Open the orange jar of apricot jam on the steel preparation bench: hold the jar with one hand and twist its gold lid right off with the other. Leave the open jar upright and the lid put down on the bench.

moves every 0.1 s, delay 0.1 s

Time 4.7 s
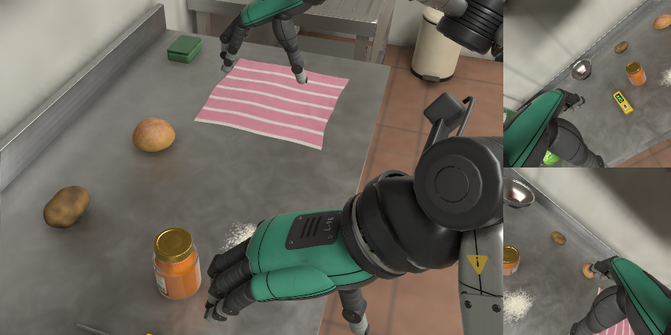C542 R506601416500600500405500533096t515488623i521606624m504606625r487607622l472604602e593595446 L510598312500600500594500467096t515512623i521394624m504394625r487393622l472396602e547610246

hold
Re504494502
Re508485504
Re510478504
R501500500e511478503 L501500500e500499500
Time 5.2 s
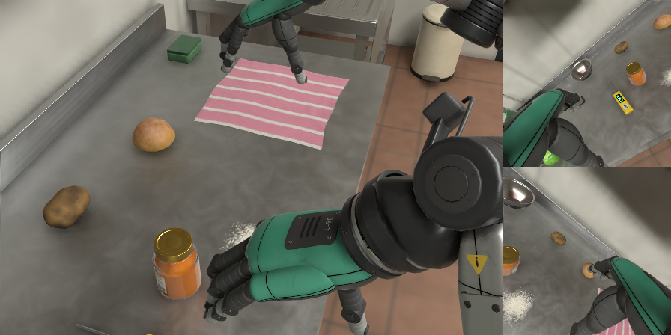C542 R506601416500600500405500533096t515488623i521606624m504606625r487607622l472604602e595592447 L510598312500600500594500467096t515512623i521394624m504394625r487393622l472396602e547610246

Re512476502 Le500499500
Re511477501
Re511476499
R498500497t500505501i500495501m500494500r500495500l500496502 L497503503502500500500t500496501i500504501m500505500r500505500l500503502
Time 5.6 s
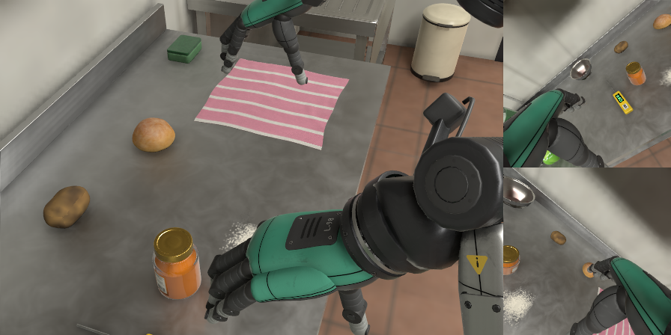C542 R506601416500600500405500533096t515488623i521606624m504606625r487607622l472604602e599583447 L510598312500600500594500467096t515512623i521394624m504394625r487393622l472396602e547610246

R494504491500502500500t500511501i500489501m500489500r500489500l500492504 L491512508504499499500t500487503i500507502m500504500e504503494
R487505483500503500500t500508501i500493501m500488500r500488500l500493504 L481521514508498499500t500499500i500503501m500501500r500501500l500501501e509501488
R481509477500504500500t500505500i500495500m500495500r500495500l500495502 L473532519512497498500t500501500m500501500r500501500l500501501e510508489
R478513472500506500500t500505501r500497500l501497501 L469541523515496497500
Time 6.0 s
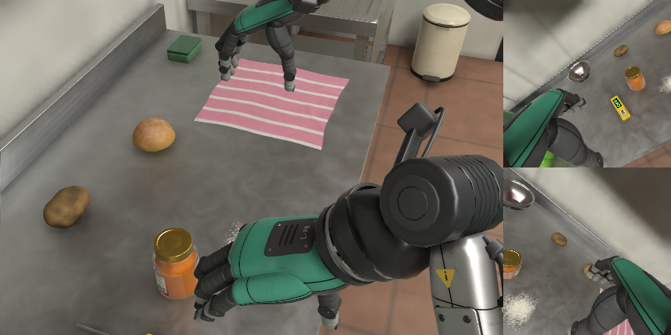C542 R502604411500600500407500536082t515498624i521596626m504594625r488595622l472596606e596579443 L504606317502600510595501469094t515507624i521399626m504397625r487397622l472399604e549612243

R475514469500507501500t501524501i500488501m500495500 L466543526518495497500
R474517469500507500500t500501500i500501500m500499500 L466545528520494498500
R473518469500507500500t500514499i500493500m500495500 L467546529522494498500
R474520470500508500500t499489499i500504499m500501500l500498501 L468548530523494497500
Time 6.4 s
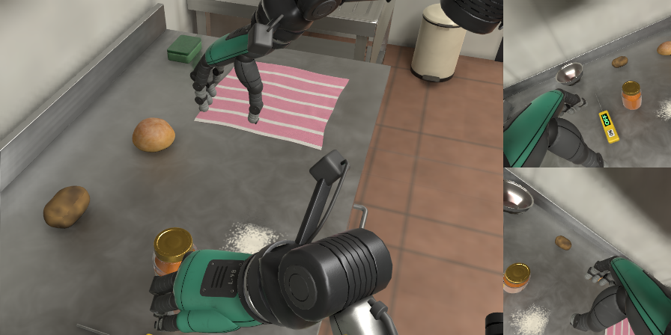C542 R492609400501600500410501544068t515509626i521591626m504592625r488593622l473595607e588579434 L492621328504595532597504476094t515508624i521399626m504398625r488398622l472399604e551619243

R475521470500508501500 L468550530524494497500
R476522472501509501500l500499501 L470548530526493497500
R476523472501509501500i500501500l500501500 L473545529526492497500e508532510
R477525473500510501500 L477541527527492496500
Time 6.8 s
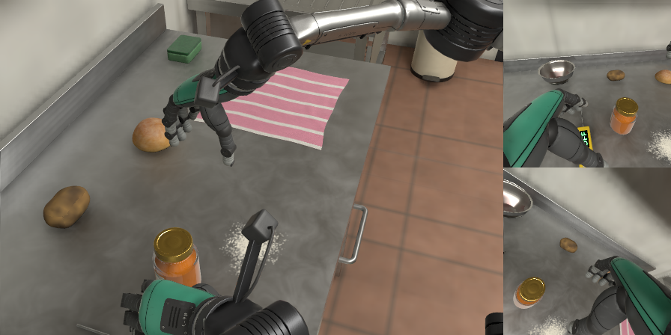C542 R482618388501600500416501554076t514501625i521593625m504592625r488593622l473593608e578581418 L480639341505579562599505486094t515508624i521399626m504398625r488398622l472399604e553632246

R478527474500511501500 L481537525527493496500
R480529477500511500500 L486531521526493497500
R484529480501510500500 L491526517523493497500
R489524485501508501500 L495519513518494497500
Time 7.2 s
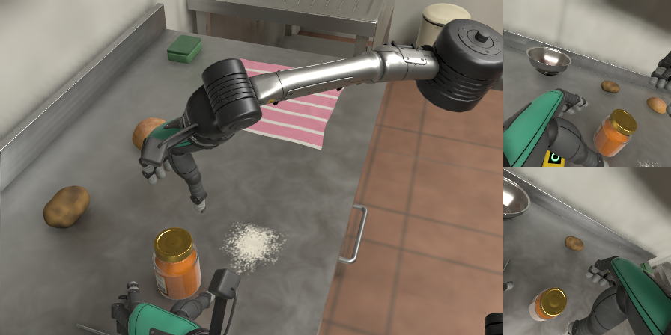C542 R473629378501600499425501566077t514500625i521593626m504592625r488593622l473594607e571588397 L473652351502552585600503496094t515508624i521399626m504398625r488398622l472399604e557644251

R494517489500505502500 L498513510512496498500
R497511495500503501500 L499508507508498499500
hold
L500501501501499500500
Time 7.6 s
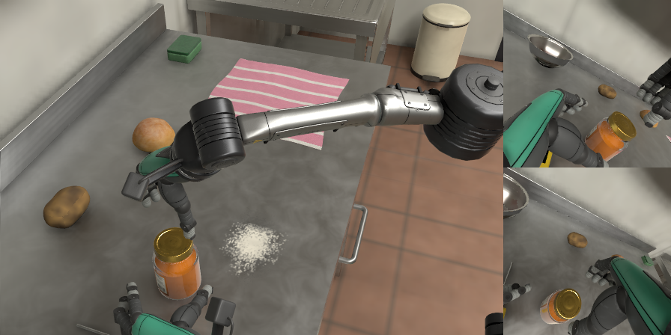C542 R471636374500600500430500571077t514500625i521593626m504592625r488593622l473594607e571595380 L471657355499538593600500501094t515508624i521399626m504398625r488398622l472399604e560651256

hold
hold
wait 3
L501499501
Re500502504
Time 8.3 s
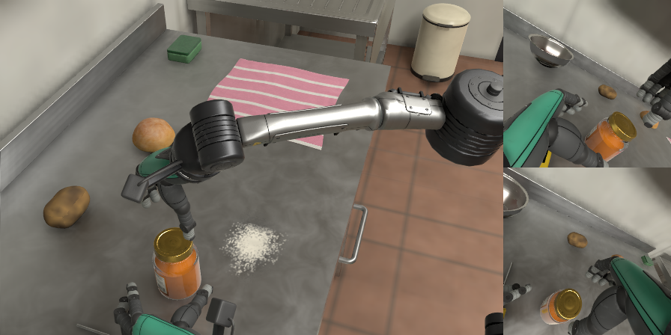C542 R471636374500600500430500571077t514500625i521593626m504592625r488593622l473594607e571596378 L471657355498538593600500502094t515508624i521399626m504398625r488398622l472399604e560651256

hold
hold
hold
R500504499 L500502510
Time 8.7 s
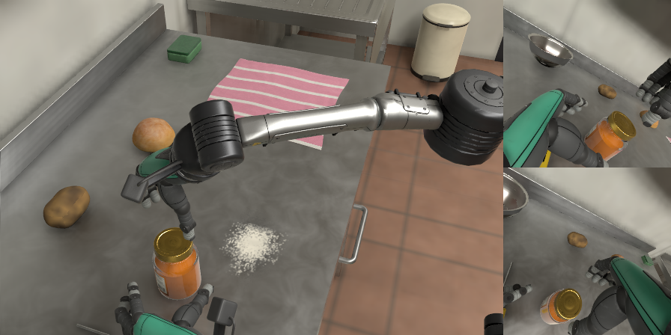C542 R471636374500600500430500571077t514500625i521593626m504592625r488593622l473594607e571596379 L471657356498538593600500502094t515508624i521399626m504398625r488398622l472399604e560652256

R500510499 L500506521
R499515500 L500511533
R499518502500501500500 L499514538t500498500i500501500m500503500r500503500
R500522502 L499513537t500492500i500507500m500508500r500508500l500504502
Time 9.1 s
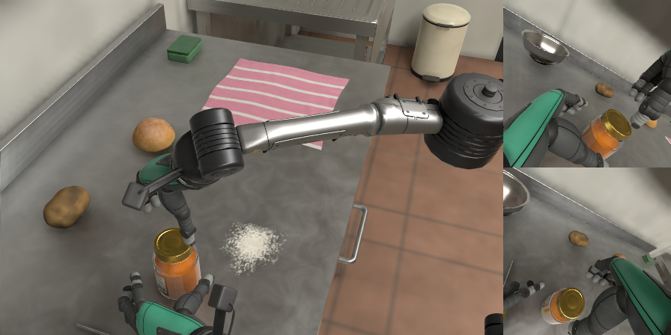C542 R471639374500600500430500571077t514500625i521593626m504592625r488593622l473594607e571598379 L471659363499538593600500502094t515508624i521399626m504398625r488398622l472399604e559655262

R502524501t501501500i500498500m500497500r500497500l500498501 L499511530t500489500i500511500m500512500r500512500l501507503
R502521501t501506500i500492500m500492500r500492500l500492502 L500509521t500489499i500509499m500512500r500512500l501507503
R501516500t500510500i500489500m500488500r500488500l500489502 L500506514t500490500i500509500m500512500r500512500l500507503
R501511500t500510500i500489500m500488500r500488500l500489500 L500504506t500488500i500511500m500512500r500512500l500510502
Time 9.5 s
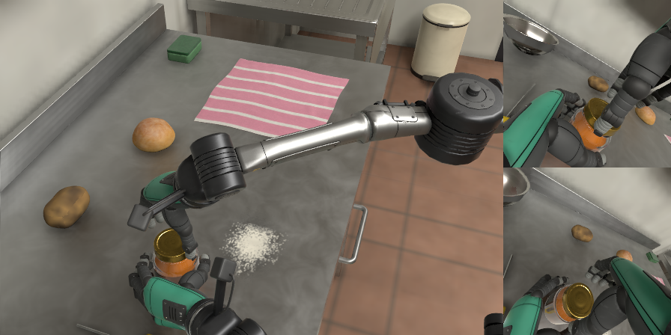C542 R471648375500600500430500572072t515502625i521589626m504589625r488590622l473590609e570601385 L471664375499538593600500501071t515496624i521410626m504411625r488411622l473406607e558658273

R500507500t500509500i500489500m500488500r500488500l500489500 Lt500499500i500511500m500504500r500499500l500513501
R500503500500499500500t500499500i500496500m500499500l500494500 L500501500500500500500t499500500i500510500m500498500r500498500l500512500
R500502499500498500500t501519498i500492499m500496499r500499500l500499500 Lt500489500i500503499m500503499r500501500l500504500
Rt503542490i499482496m500491497l500502500 Lt501465495i499513498m500510498r500504500l500502500
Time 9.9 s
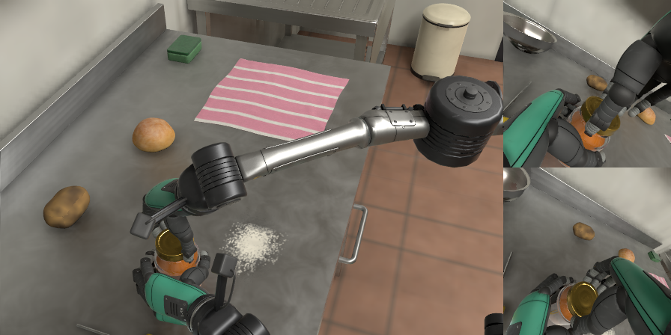C542 R471651375500600500430500571056t515508625i521579626m504579626r488575622l473576609e570603386 L471665377498538593600500502063t516496624i521420626m504416626r488414622l473420609e558658275

Rt505555480i499473493m501486496 Lt503446485i499523495m500515497r500507500l500502500
R500501500500499499500i499472493m501484496 Lt504443481i499528493m500516496r500508499l500504500
Rt504553478i499466490m501478494r500496500l500496500 Lt504443480i499531492m500519496l501505501
Rr500495500l500495500 Lt503444480
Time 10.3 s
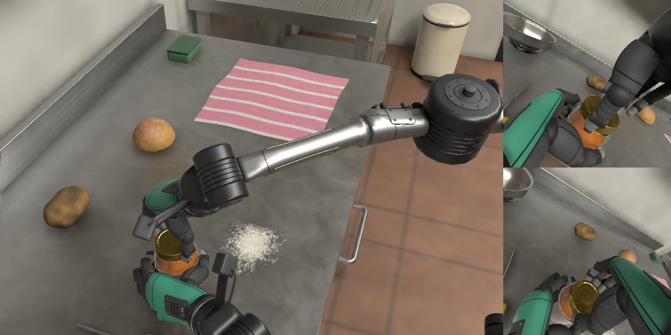C542 R471651374500600500429500570052t516514624i521580625m504581625r488576622l473578609e570603387 L471665377498538593600501501058t517492624i521419625m504417625r487415622l472419609e558658275

Li500531492m501519496r501508499
R500501501500497500500r501492498 Ll501503500
R500501501500492500500e499503521
R500501501500488500500e499503528
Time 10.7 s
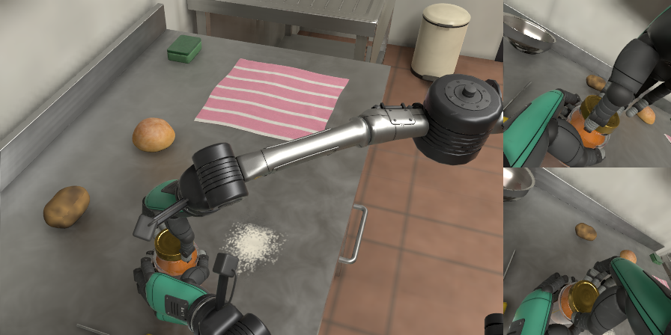C542 R471651374500600500428500569052t517514624i521580625m503581625r487573622l472573609e570602387 L471665377498538593600501501058t517492624i521419625m504417625r487415621l472419609e558658275

R500501501499485500500
R500501500500484500500
R500501500500483500500t496553478 L500500500t501444480l501504500
R500501499500483500500
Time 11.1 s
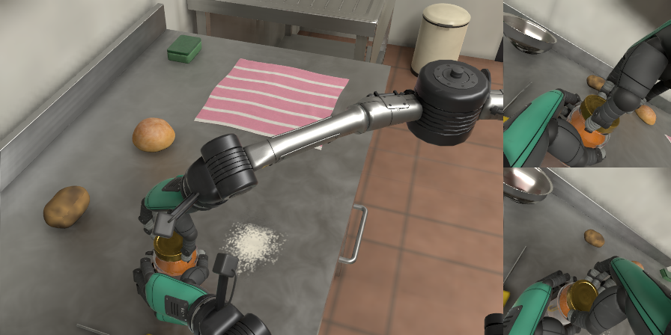C542 R471651375500600500415500553050t525514624i519580625m502579625r488569621l472573609e570603400 L471665377497538593600501502058t518491624i521419625m504417625r487416621l473420609e558659275

R500501499499483500500t490553478i501465490r500498500
R500501499500484500500
R501501498500483500500t485553478i502464490r500503501 Lt499444480r501508500l501504500
R501501498500482499500t483553478r500505501
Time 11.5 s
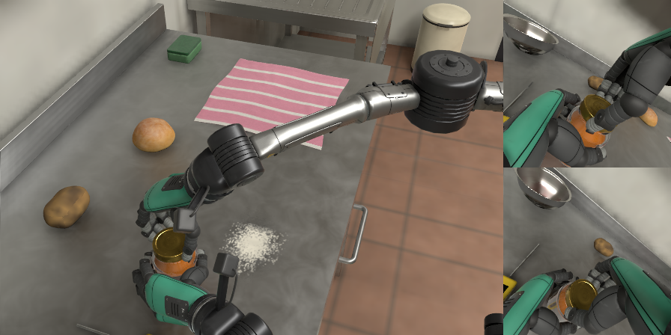C542 R471651375499600500407500538049t530515624i518581625m501577625r488567621l472573609e570603405 L470665377496538593600501504058t519491624i521419625m504417625r487416621l473420609e558659276

R501501499500482499500
R500501499499482500500t485552478m504483495r500494499 Lt497444480l502504500
R500502498499482500500
R500502498500481500500
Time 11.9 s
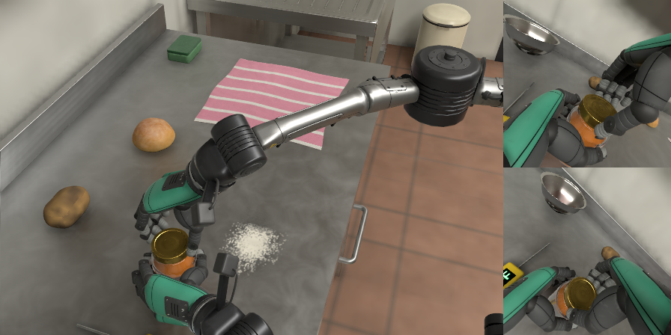C542 R471651375500600500402500520049t526515624i517582625m501576625r488570621l472573609e571604410 L470664376495538592600501505058t520491624i521419625m504418625r487416621l472421609e559659276

R501502497500481499500i504462489r500505501
R501502497500484499500 Lt495444480r501509499l503504500
hold
R501502497499494500500t488552478i499463490r500499499
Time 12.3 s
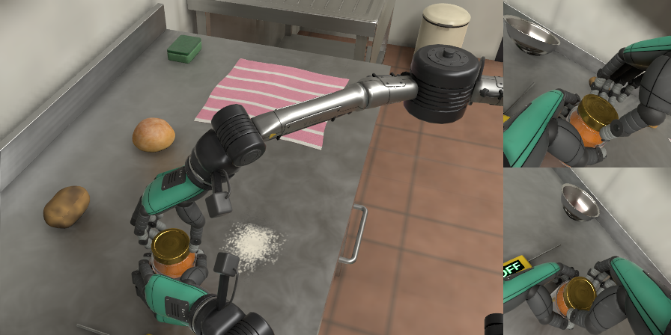C542 R471651375500600500400500501050t523515624i521583626m503578625r488570622l472573609e572605412 L470664376495538592600501505058t519491624i521419625m504418625r487416621l473421609e559660276

Rt502551480i496467491m501479494r500494499
R500501502t512550482i495469492r500491498
R500501503501497499500t511539490i497477495m499483496r500493498
R501501503501489499500t504514499i499493499m499494499r501498499
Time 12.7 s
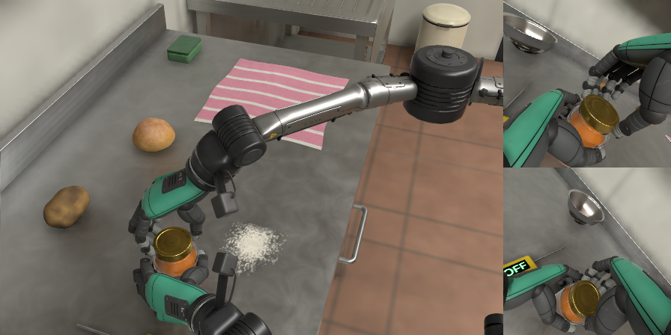C542 R471652374499600499400499496048t498516622i525578625m507580625r487572622l472573609e572606413 L471665377498538592600500502058t517491624i521420625m504417625r487416621l473420609e558659275

R501501502500483499500t500501500i500501500m499501500r501502500l500501500 Lt496444480r501509500
R501500502500493499500t499500499i500502500m500502500r500503500l500502500
R500500502500510499500t499500499i500502500m500502500r500503500l500503500
R500499500501528499500t499500499i500502500m500503500r500504500l500503500
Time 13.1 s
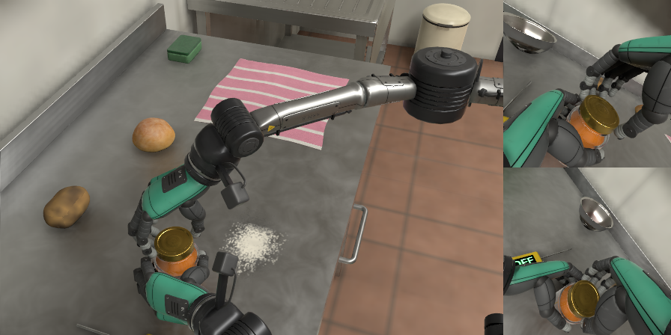C542 R472652375500600499401500485054t499513622i525581625m507582625r487574621l472574609e572606414 L471665377498538592600500502058t515492624i521420625m504417625r487415622l473419609e558658275

R499499499500540499500t502496500i499505500m500505500r500507500l500507500
R499499499501549500500t509489501i498511500m499510500r500512500l500513500
R498500500501551500500t516504503i496497500m497497500r500496500l500502500
R499499499501543500500t513510502i497488500m498488500r500495500
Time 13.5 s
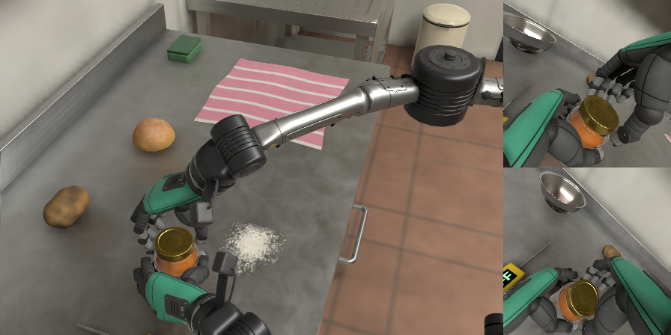C542 R471652375501600499405501532064t502508622i524587625m506588625r487582622l472584610e571603407 L471664377498538593600500502058t515492624i521420625m504417625r487415622l473419609e558658275

R499499499501530500500i498488500m499488500l500491499
R500499500501511500500t504500500i499500500m500497500l500498499
R500499500501494500500t504521498i499491499m500498499
R500499501500477500500t506542490i499479496m500492498 Lt500444480r501509499l501506501
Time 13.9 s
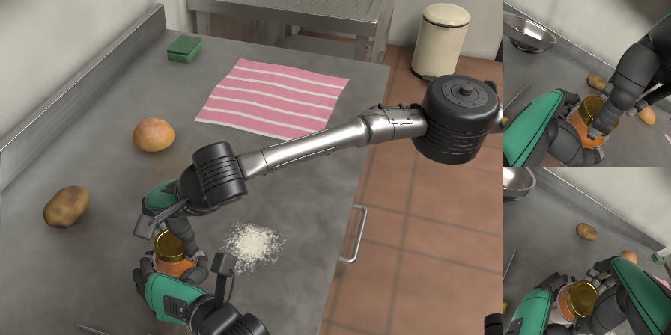C542 R471652374500600500427500569056t512510624i521581626m504580626r487577622l472577609e569603388 L471664377499538593600500502058t515492624i521420625m504417625r487415622l473419609e557658275

R500499501500464500500t507556479i499470492m500487496
R500499501499452500500t506554479
R500499501499446500500t504543486i500474494m501487497r500499500l500499500 Ll501505500
R500498501499452501500t501515498i500490499m501495499
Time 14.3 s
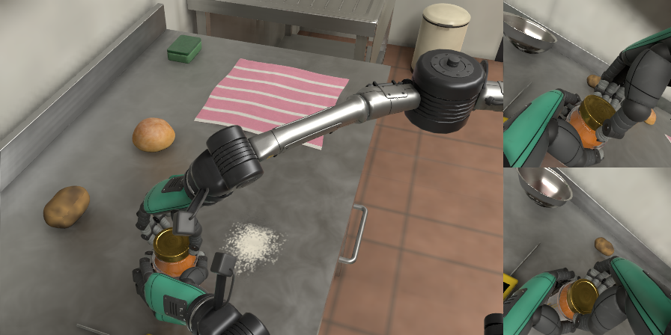C542 R471652374501600500402501522052t513514624i520582625m503581625r487577622l472579609e571604410 L471664377498538592600500502058t515491624i521420625m504417625r487415621l473418609e557658275

R499498500499464501500t500498500i500499500m501500500r500501500l500501500
R499499499499486501500t500498500i499501500m500501500r500502500l500502500
R499499499499508500500t499498500i500501500m500502500r500503500l500503500
R500499499500528500500t499499500i500502500m500503500r500503500l500503500
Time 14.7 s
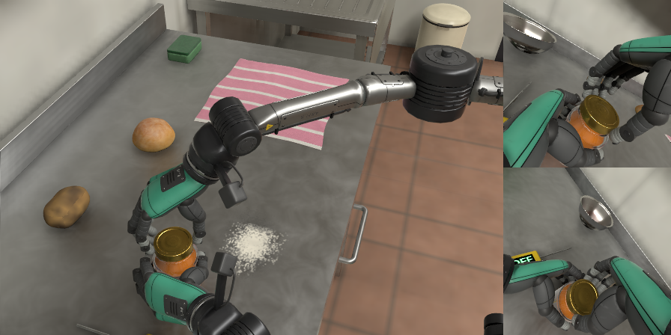C542 R471651375500600500402500483056t514510624i521582626m504581625r487577622l472579609e572606414 L471665377498538592600500502058t515491624i521420625m504417625r487415621l473418609e557658275

R500500499500541500500t501495500i500505500m500505500r500508500l500507500 Ll501506501
R500500499501549500500t502491500i500508500m500508500r500512500l500511499
R499500500501551500500t502504500i500497500m500496500r500496500l500498500
R499499500501543500500t501512500i500489500m500488500r500490500l500491500
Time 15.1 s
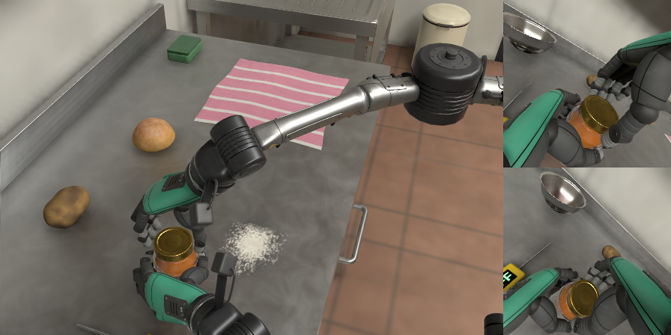C542 R471651374501600499409501540070t514504624i521589626m504588625r487588622l472590609e570602401 L471665377498538592600500502058t515491624i521420625m504417625r487415621l473418609e557658275

R499500500501530500500t501512500r500488500l500488500
R500500500501512500500t501499500m500499500r500495500l500495500
R501500500501495500500t503521498i500492499m500496499r500499500l500499500
R501500501500477500500t505543489i500482496m500490497r500501500 Lt501444480m500519495l501505500
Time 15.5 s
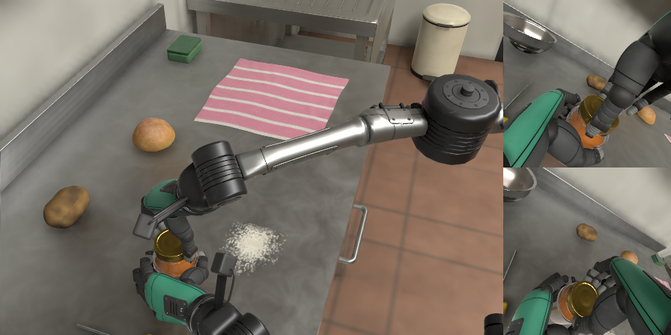C542 R471651374500600500427500569056t513509624i521580626m504580626r487575622l472577609e569603387 L471664377499538593600500501058t515491624i521420625m504417625r488415621l473418609e557658275

R501500502499464500500t506556479i500472493m501485496e503502556
R501499502499452500500e507507556
R500499501500446500500t504543487i499475495m501485497r500499500
R500499500500452501500t501515498i499491499m500495499
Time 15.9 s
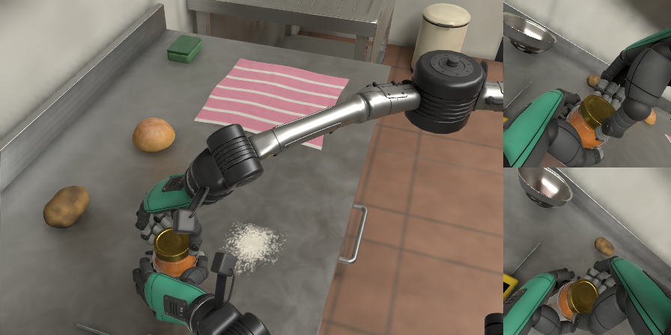C542 R471652374501600500405501531052t515514624i522581625m504581625r487576622l472578609e571603406 L471664377498538592600500502058t515491624i521420625m504417625r487415621l473418609e558658275

R499499500499465501500t500498500i499500500m499500500r500501500 Lt502444480l501506501
R499499500499487501500t499498500i500501500m500501500r500502500l500502500
R500499500499508500500t499498500i500501500m500502500r500503500l500503500
R501500499500528500500t499499500i500502500m500503500r500503500l500503500
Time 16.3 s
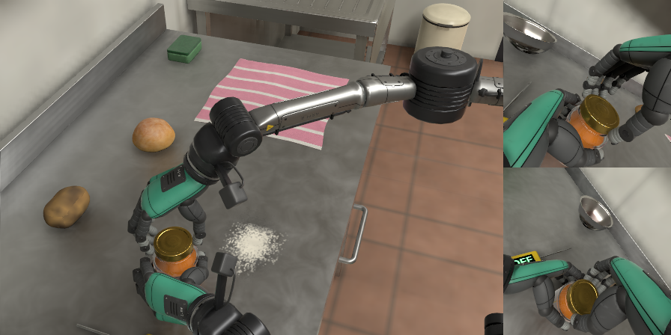C542 R471651375500600500401500483057t516510625i521583625m503581626r487576622l472578609e572606414 L471665377498538592600501502058t515491624i521420625m504417625r487415621l473418609e558658275

R500500499500541500500t500495500i500505500m500505500r500507500l500507500
R499500499500549500500t500492500i500508500m500508500r500513500l501510500
R498499500500551500500t500504500i500497500m501496500r500496500l500501501
R499499500501543500500t500512500i500489500m501488500l500491500
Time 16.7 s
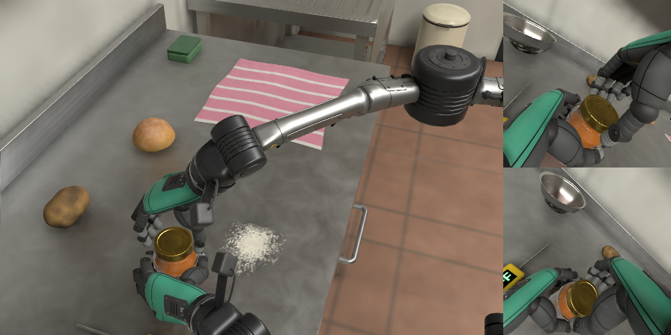C542 R471651375500600499405500532067t515505625i521588626m503587626r487585622l472588609e571603406 L471665377498538592600501502058t515491624i521420625m504417625r487415621l473418609e558658275

R500499500501530500500t500511500r500489499l500489500 Ll500505500
R501500500501512500500t500498500i500494500m500498500l500493499
R501500500501495500500t502520497i500492499m500495498r501500500l500499500
R501500501500477500500t505542489i499481496m500489496r500501500l500501500 Ll501506501
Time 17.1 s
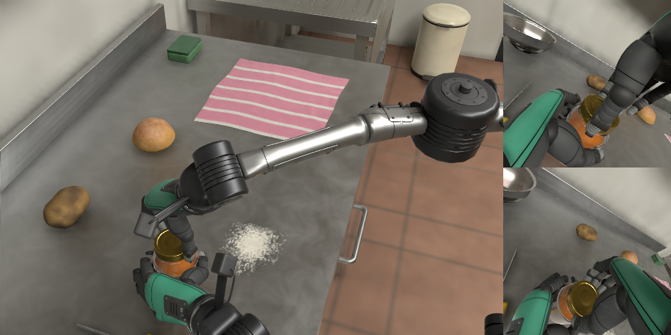C542 R471651374500600500427500569056t514509625i521580626m504580626r487575621l472577609e569603388 L471664377499538593600501501058t515491624i521420625m504417625r487415621l472418609e557658275

R501499501500464500500t506556479i499472493m500484495
R501499502500452500500t505553479m500483495
R500499501499446500500t502543487i499475495m501484497r500499500l500499500
R500499501499452500500t500514498i500491499m501494499l500499500 Lt502444480l501504500
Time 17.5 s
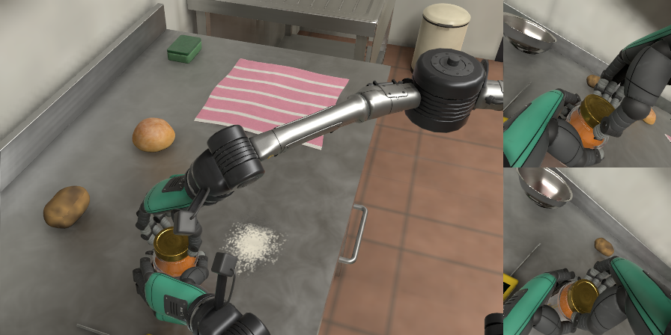C542 R471651374500600501402500521052t517514624i521581625m503581625r487576621l472578609e572603410 L471665377498538592600501502058t515491624i521420625m504417625r487415621l473419609e558658275

R500499501499465501500t499499500i501500500m501500500r500501500l500501500
R499499500499487501500t499498500i500501500m500501500r500502500l500502500
R499499500500508500500t499498500i500501500m500502500r500503500l500503500
R500499499500528500500t499499500i500502500m500502500r500503500l500503500 Ll500506501
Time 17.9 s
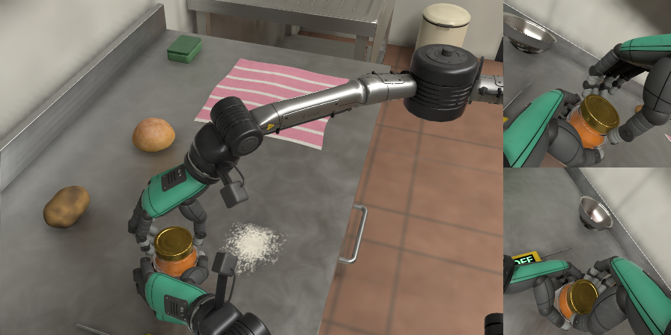C542 R471651375500600500401500483057t517511625i521583625m504582626r487576621l472578609e572605414 L471665377498538592600501502058t515491624i521420625m504417625r488415621l473418609e558658275

R500500499500541500500t500495500i500506500m500505500r500508500l500508500
R499500500500549500500t500491500i500509500m500508500r500513500l500512499
R498499500501551500500t499504500i500496500m500496500r500496500l501500500 Ll501505500
R498499500501543500500t499512500i500488500m500488500l501488500
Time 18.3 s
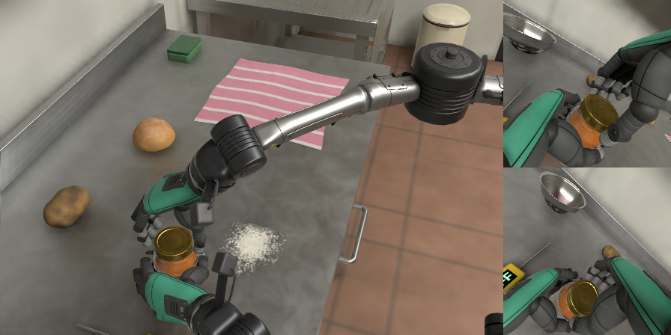C542 R471651375500600499405501532068t516505625i521589625m504588626r487586621l472588609e571602406 L471665377498538592600501502058t515491624i521420625m504417625r488415621l472419609e558658275

R499499500501531500500t499511500r500488500l500488500
R500499501501517500500t501498500i500495500r500495500l500498499
Rt502510500i499496500m500497499l500499500
R501500501t504533494i499485498m500492498
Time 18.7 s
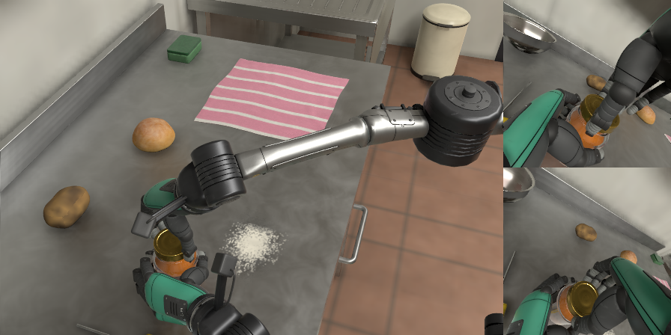C542 R470651374500600500429500571056t514508625i521580626m504579626r487575622l473577609e570603385 L471665377499538593600501501058t515491624i521420625m504417625r488415621l473419609e557658275

Rt505552483i499475494m501486496
Rt506555479i499471492m501483495
R500500501500501500500t506555478i499468491m501479494r500499500l500499500
Rr500496500l500496500
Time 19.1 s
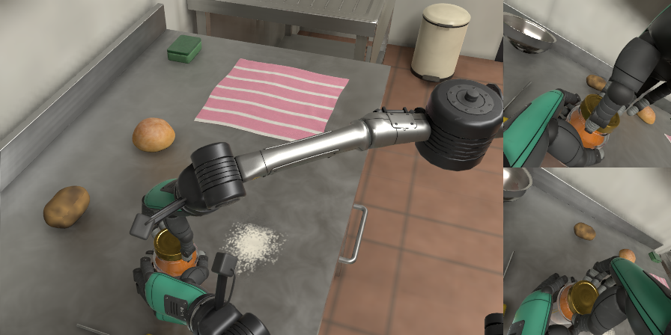C542 R471651374500600500430500571052t515513625i522579626m504580626r487575621l473576609e570603384 L471665377498538593600501501058t516491624i521420625m504417625r488415621l473419609e558658275

hold
Rt505550481i498470492m500480494
R499500501500497500500t503543486i498475494m500482495r501494499
R500500501500492500500t503537490i498478495m501484496r501495499
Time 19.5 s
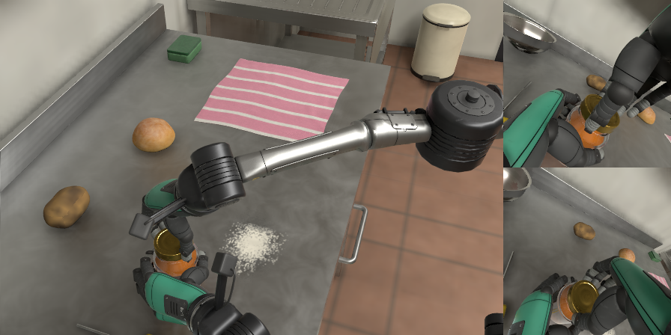C542 R471651374500600500430500572052t515513625i522579626m504580626r487572622l473573609e570603383 L471665377498538593600501501058t515491624i521420625m504417625r488415621l473419609e557658275

R500500501500482500500t502535492i499479496
R500500501500470500500t501534492i499480496m501486497r500497499
R501500501499457500500t500533492r500498500e505504558
R502500501499447500500t500536491i499480496e508509554
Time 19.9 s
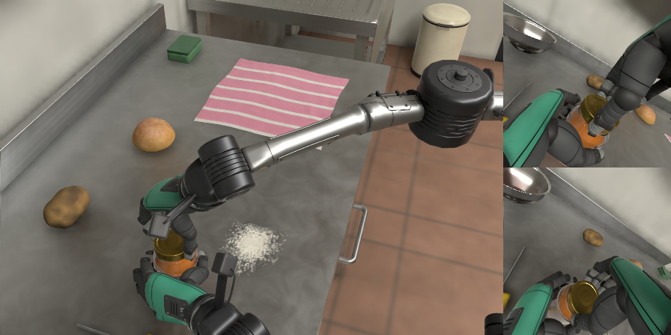C542 R471651374500600501412500547052t516511625i521579626m504579626r487570621l473573609e570602403 L471665377498538593600501502058t515491624i521420625m504417625r488415621l473419609e558658275

R502500501499448500500t499519498i500489499m500493499r500499500e508511540
R501500501499457500500t500499500i500499500m500499500r500500499
R500499500499476500500i500501500m500501500r500501500l500501500
R500498500500497500500t499499500i500501500m500501500r500502500l500502500 Lt503444481l500506501
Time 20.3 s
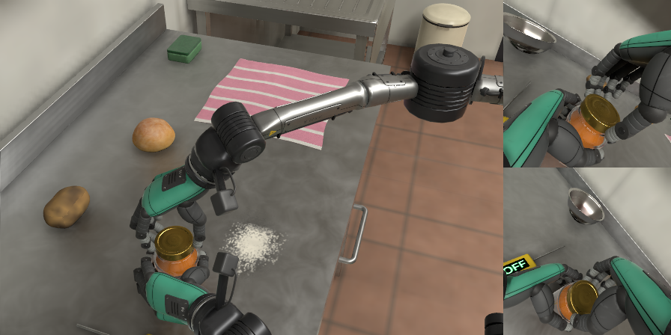C542 R471651374500600500401500490054t517510625i521580626m503580626r487571621l473573609e572605413 L471665377498538593600501502058t515491624i521420625m504417625r488415621l473419609e558658275

R500498500500518500500t499499500i500501500m500502500r500503500l500503500
R500498500500535500500t499498500i500502500m500502500r500503500l500504500
R500499500500546500500t499493499i500508499m501508499r500512500l500513500
R499500500500551500500t499491499i500514499m501511499r500517500l500516499 Lt503444480m501520495l501504500
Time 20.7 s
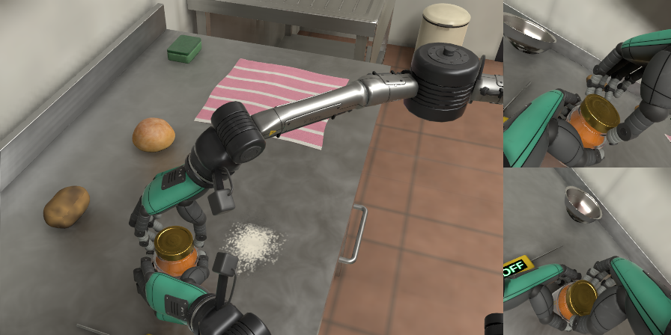C542 R471650375501600500400501507059t517508625i521583626m503582626r487574621l473576609e572604411 L471665377498538592600501502058t516491624i521420625m504417625r488415621l473419609e558658275

R498500500501547500500t499509500i500494500m500493499r500497500l500498499
R499500499501537500500t499514501i500487501m500488500r500494500l500489500
R500499499501521500500i500488500m500488500r501490500l500489500
R501499500501503500500t501498500i500496500m500495500l500498500 Ll500505501
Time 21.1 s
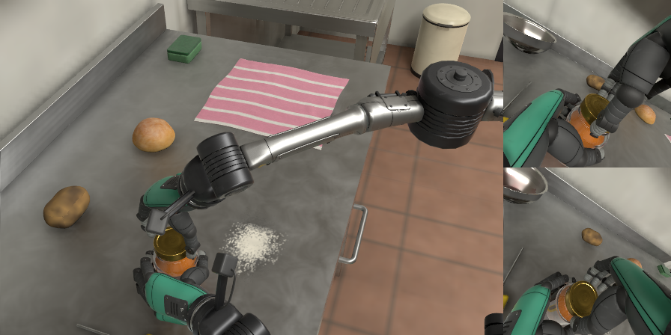C542 R471651375500600499424501564057t514509624i521582626m504581625r487578622l473579609e569602392 L471665377498538593600501502058t517491624i522420625m505417625r488415621l473419609e558658275

R501500500500485500500t503510499i499495499m500497499r500498500
R501500501500470500500t504533494i499484498m500492498
R501499500499458500500t504552483i499474494m501487496
R501498499499448500500t504554479i499470492m501485495 Lt501444480l501503500
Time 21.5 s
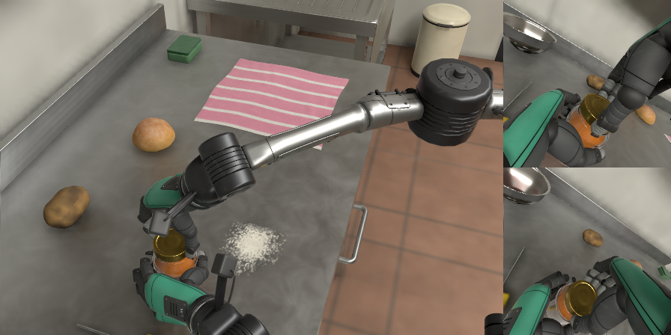C542 R471651375500600500415500553053t516511624i521580626m504579625r487575622l473577610e570602398 L471665377498538593600501502058t517491624i521420625m505417625r488415621l473419609e558658275

R501497499499448500500t504554478i499466490m501481494r500499500l500499500
R500495500500456501500m501479494r500496500l500496500
R500494500499471501500t503552479i500464490
R500497500499486500500t503550481i500466491m501480495r500498500
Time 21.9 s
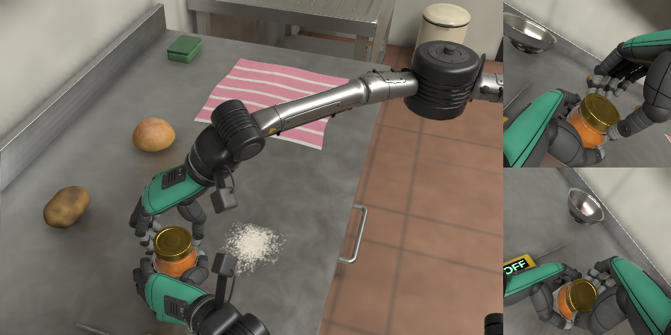C542 R471649375500600501401500484051t516514624i520582626m503580625r487572622l472575610e572604414 L471665377498538593600501502058t516491624i522420625m505417625r488415621l473419609e558658275

Rt503547483i500468492m501481495
Rt503544485i499470493
Rt503541487i499471493m501482495
R500498500t503539489i498473494m501483496
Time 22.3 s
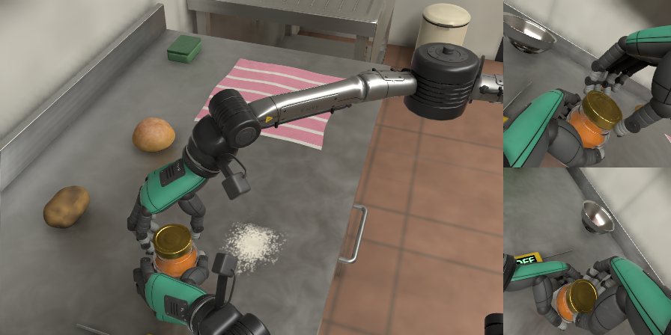C542 R471649375500600500403500477052t514514624i522581626m504580626r487571622l472573610e572605414 L471665377498538593600501502058t516491624i522420625m505417625r488415621l473419609e558658275

R500493500t503538489i498474494
R500486501500501500500 Lt500456489i499523496m500515497r501507500
R501479507500505500500i499475495 Lt499484499i499508499m500505499r500502500l500501500
R502476516500509500500t505543487i499472494m500482496 Lt500501500i500499500m500499500r500499500l500499500
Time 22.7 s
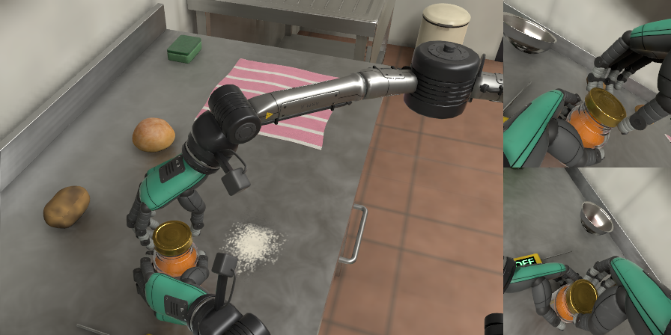C542 R471646375500600500402500478052t513513624i521581625m504580626r487571622l472573610e572603414 L471665377498538593600501502058t516491624i522420625m505417625r488415621l473419609e558658275

R503482531500512500500t505545485i499471493m500481495 Lt500501500i500499500m500499500r500499500l500498500
R503495542500513500500t505546485i498470493 Lt500501500i500498500m500498500r500498500
R503515546500513500500 L500499499t500501500i500498500m500498500r500497500l500498500
R503531541500512500500 L500499497t500504499i500495500m500495500r500495500l500495500
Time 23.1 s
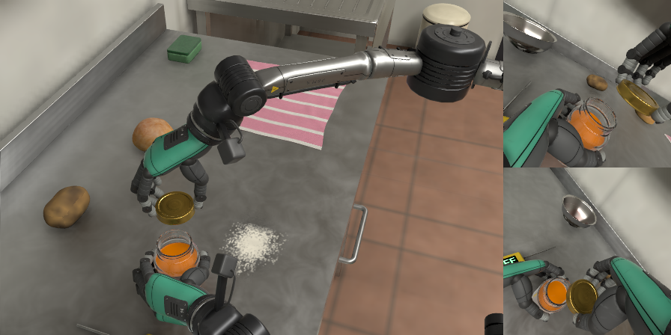C542 R472640385500600500400500493052t513513624i522581625m503580626r487571622l472573610e575600420 L471665377498538593600500501063t516495624i522418625m505415625r488413621l473417609e558658275

R503545532500510499500 L500496493t499507500i500490500m500490500r500490500l500490499
R502550521500509500500 L500494487t499510500i500486500m499486500r500489500l499488497
R502549511501507500500 L500489479t499512500i499487500m499484500r500489500l499488495
R502543504501505500500 L501485471m500490500r500493500l499492496
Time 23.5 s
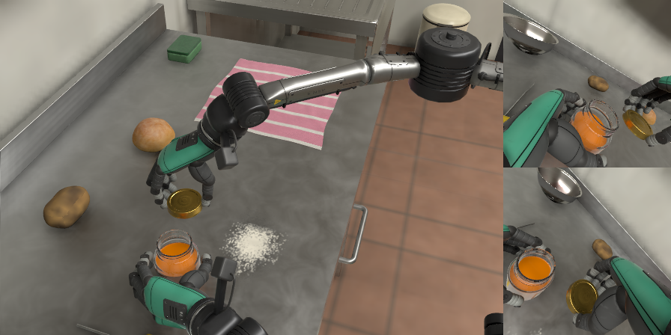C542 R473658400500600499400500509052t513513624i521581625m503580626r487571622l472573610e578608427 L471663373498538593600500502087t515504624i522404626m504402626r488401621l472404606e558657271

R502535501 L502481464t500503500i500496500m500497500r500494500
R501528500 L503479460i500498500m500501500r500498500l500498499
R501518500 L502478461r500501500e503483464
R501511500t504535491i500477496m501486497 L501480466
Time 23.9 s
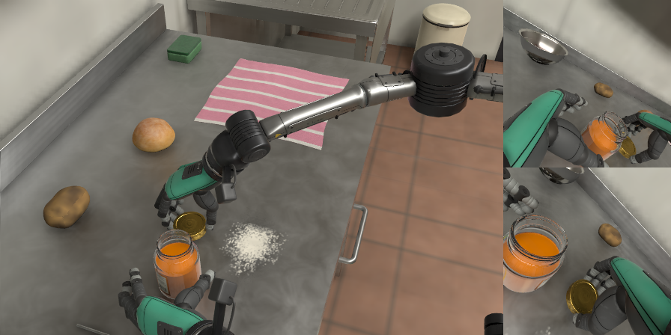C542 R474671400501600500401501512052t513513624i521581625m503580626r487571622l472573610e578612426 L471657361498538593600500502096t515510624i521397625m504396626r488394621l472398603e560654261

R501505501t501512498i500492499m501495499 L500485474
R500503500t500499500i500501500m500501500r500501500l500501500 L501489482
Rt500499500r500502500l500502500 L500493491
Rt500499500i499502500m499502500r500503500l500503500 L500497497
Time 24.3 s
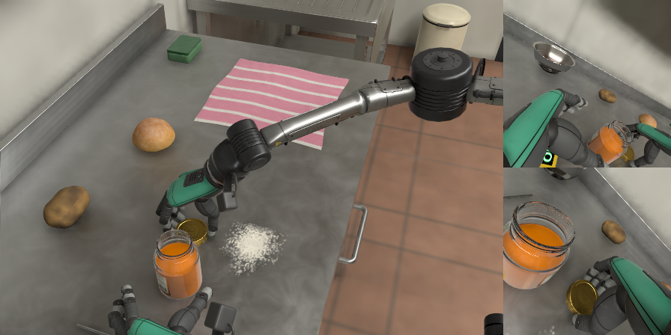C542 R474674400500600500401500512054t513511624i521582625m503580626r487572622l472573610e578614426 L472651349498538593600500502096t515510624i521398626m504396626r488396621l472397603e561649251

Ri500503500m500503500r500503500l500503500
Rt500496500i500506500m500506500r500507500l500507500
Rt501490500i500511500m501513500r500515500l500512500
Rt502487500i500515500m501519500r500518500l500515498
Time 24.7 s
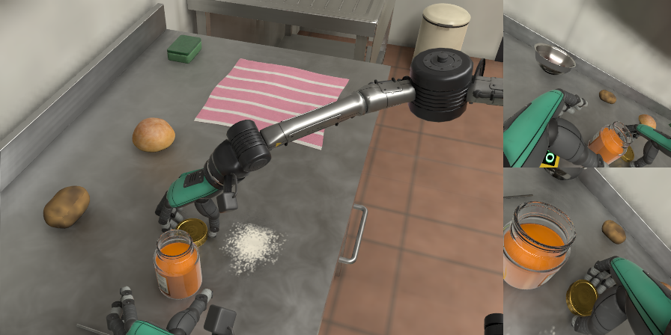C542 R474674400500600500401500512060t513509624i521586626m503583625r487576622l472578610e578614426 L472650349498538593600500502096t515510624i521398626m504396626r488396621l472397603e561648250

Rt501492500i500509500m501519499r500514499l501510497
R501497501t501497500i500502499m501513498l500507497
R501489501t500501500i500497500m501506499r500502500
R501477501i500497500m500496501l500501500
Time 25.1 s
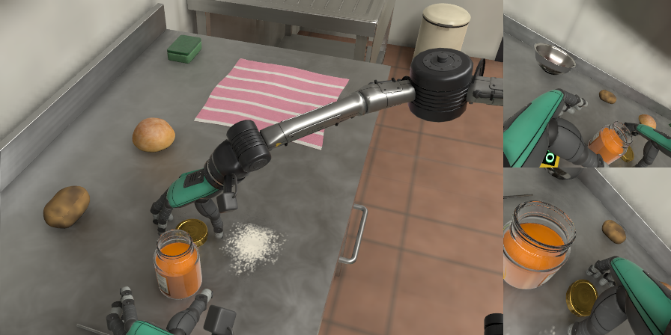C542 R474674400500600500401500512089t515497624i521598626m504604624r487595621l473594607e578614426 L471650349498538593600500502096t515510624i521398626m504396626r488396621l472397603e561648250

R503466501t500501500m499490501
R506458503m499490501l500501500
R510455506l500501500
R512459508
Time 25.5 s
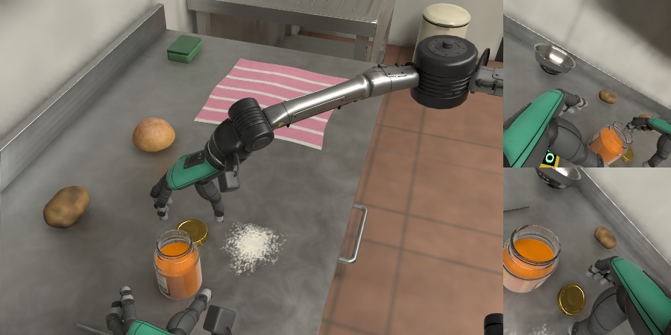C542 R475662401500600500401500512082t515499624i521595626m504597625r487595622l472596607e579608429 L471650349499537593600500501096t515510624i521398626m504396626r488396621l472397603e561648250

R512468509
R509479507
R505489504
hold
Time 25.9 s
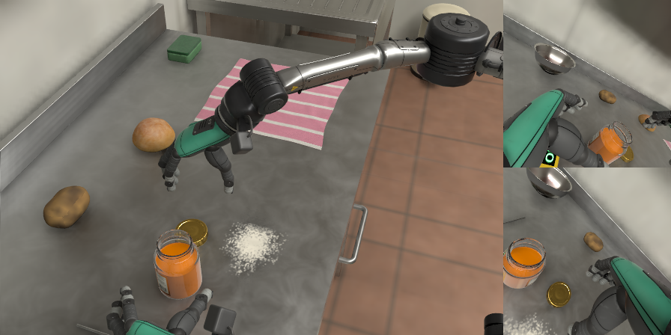C542 R480649404500600500401500512081t515499624i521595626m504595625r487595622l472596606e583602435 L472650349499537593600500501096t515510624i521398626m504396626r488396621l472397603e561648250

hold
hold
hold
hold
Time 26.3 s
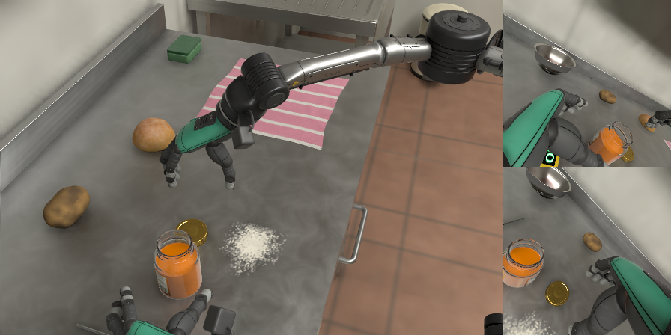C542 R480648405500600500401500512081t515499624i521595626m504595625r487595622l472596606e583602435 L471650349499538593600500502096t515510624i521398626m504396626r488396621l472397603e561648250

hold
hold
hold
hold
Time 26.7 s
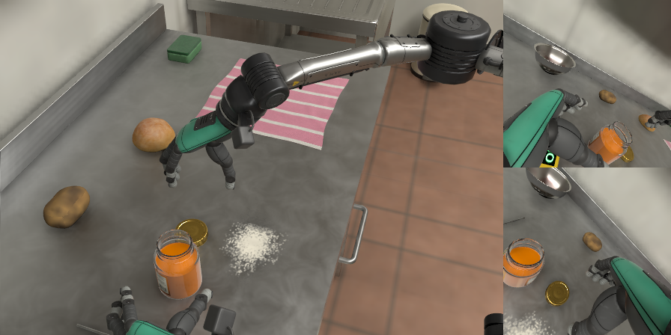C542 R480648405500600500401500512081t515499624i521595626m504595625r487595622l472596606e583602435 L471650349498538593600500502096t515510624i521398626m504396626r488396621l472397603e561648250

done
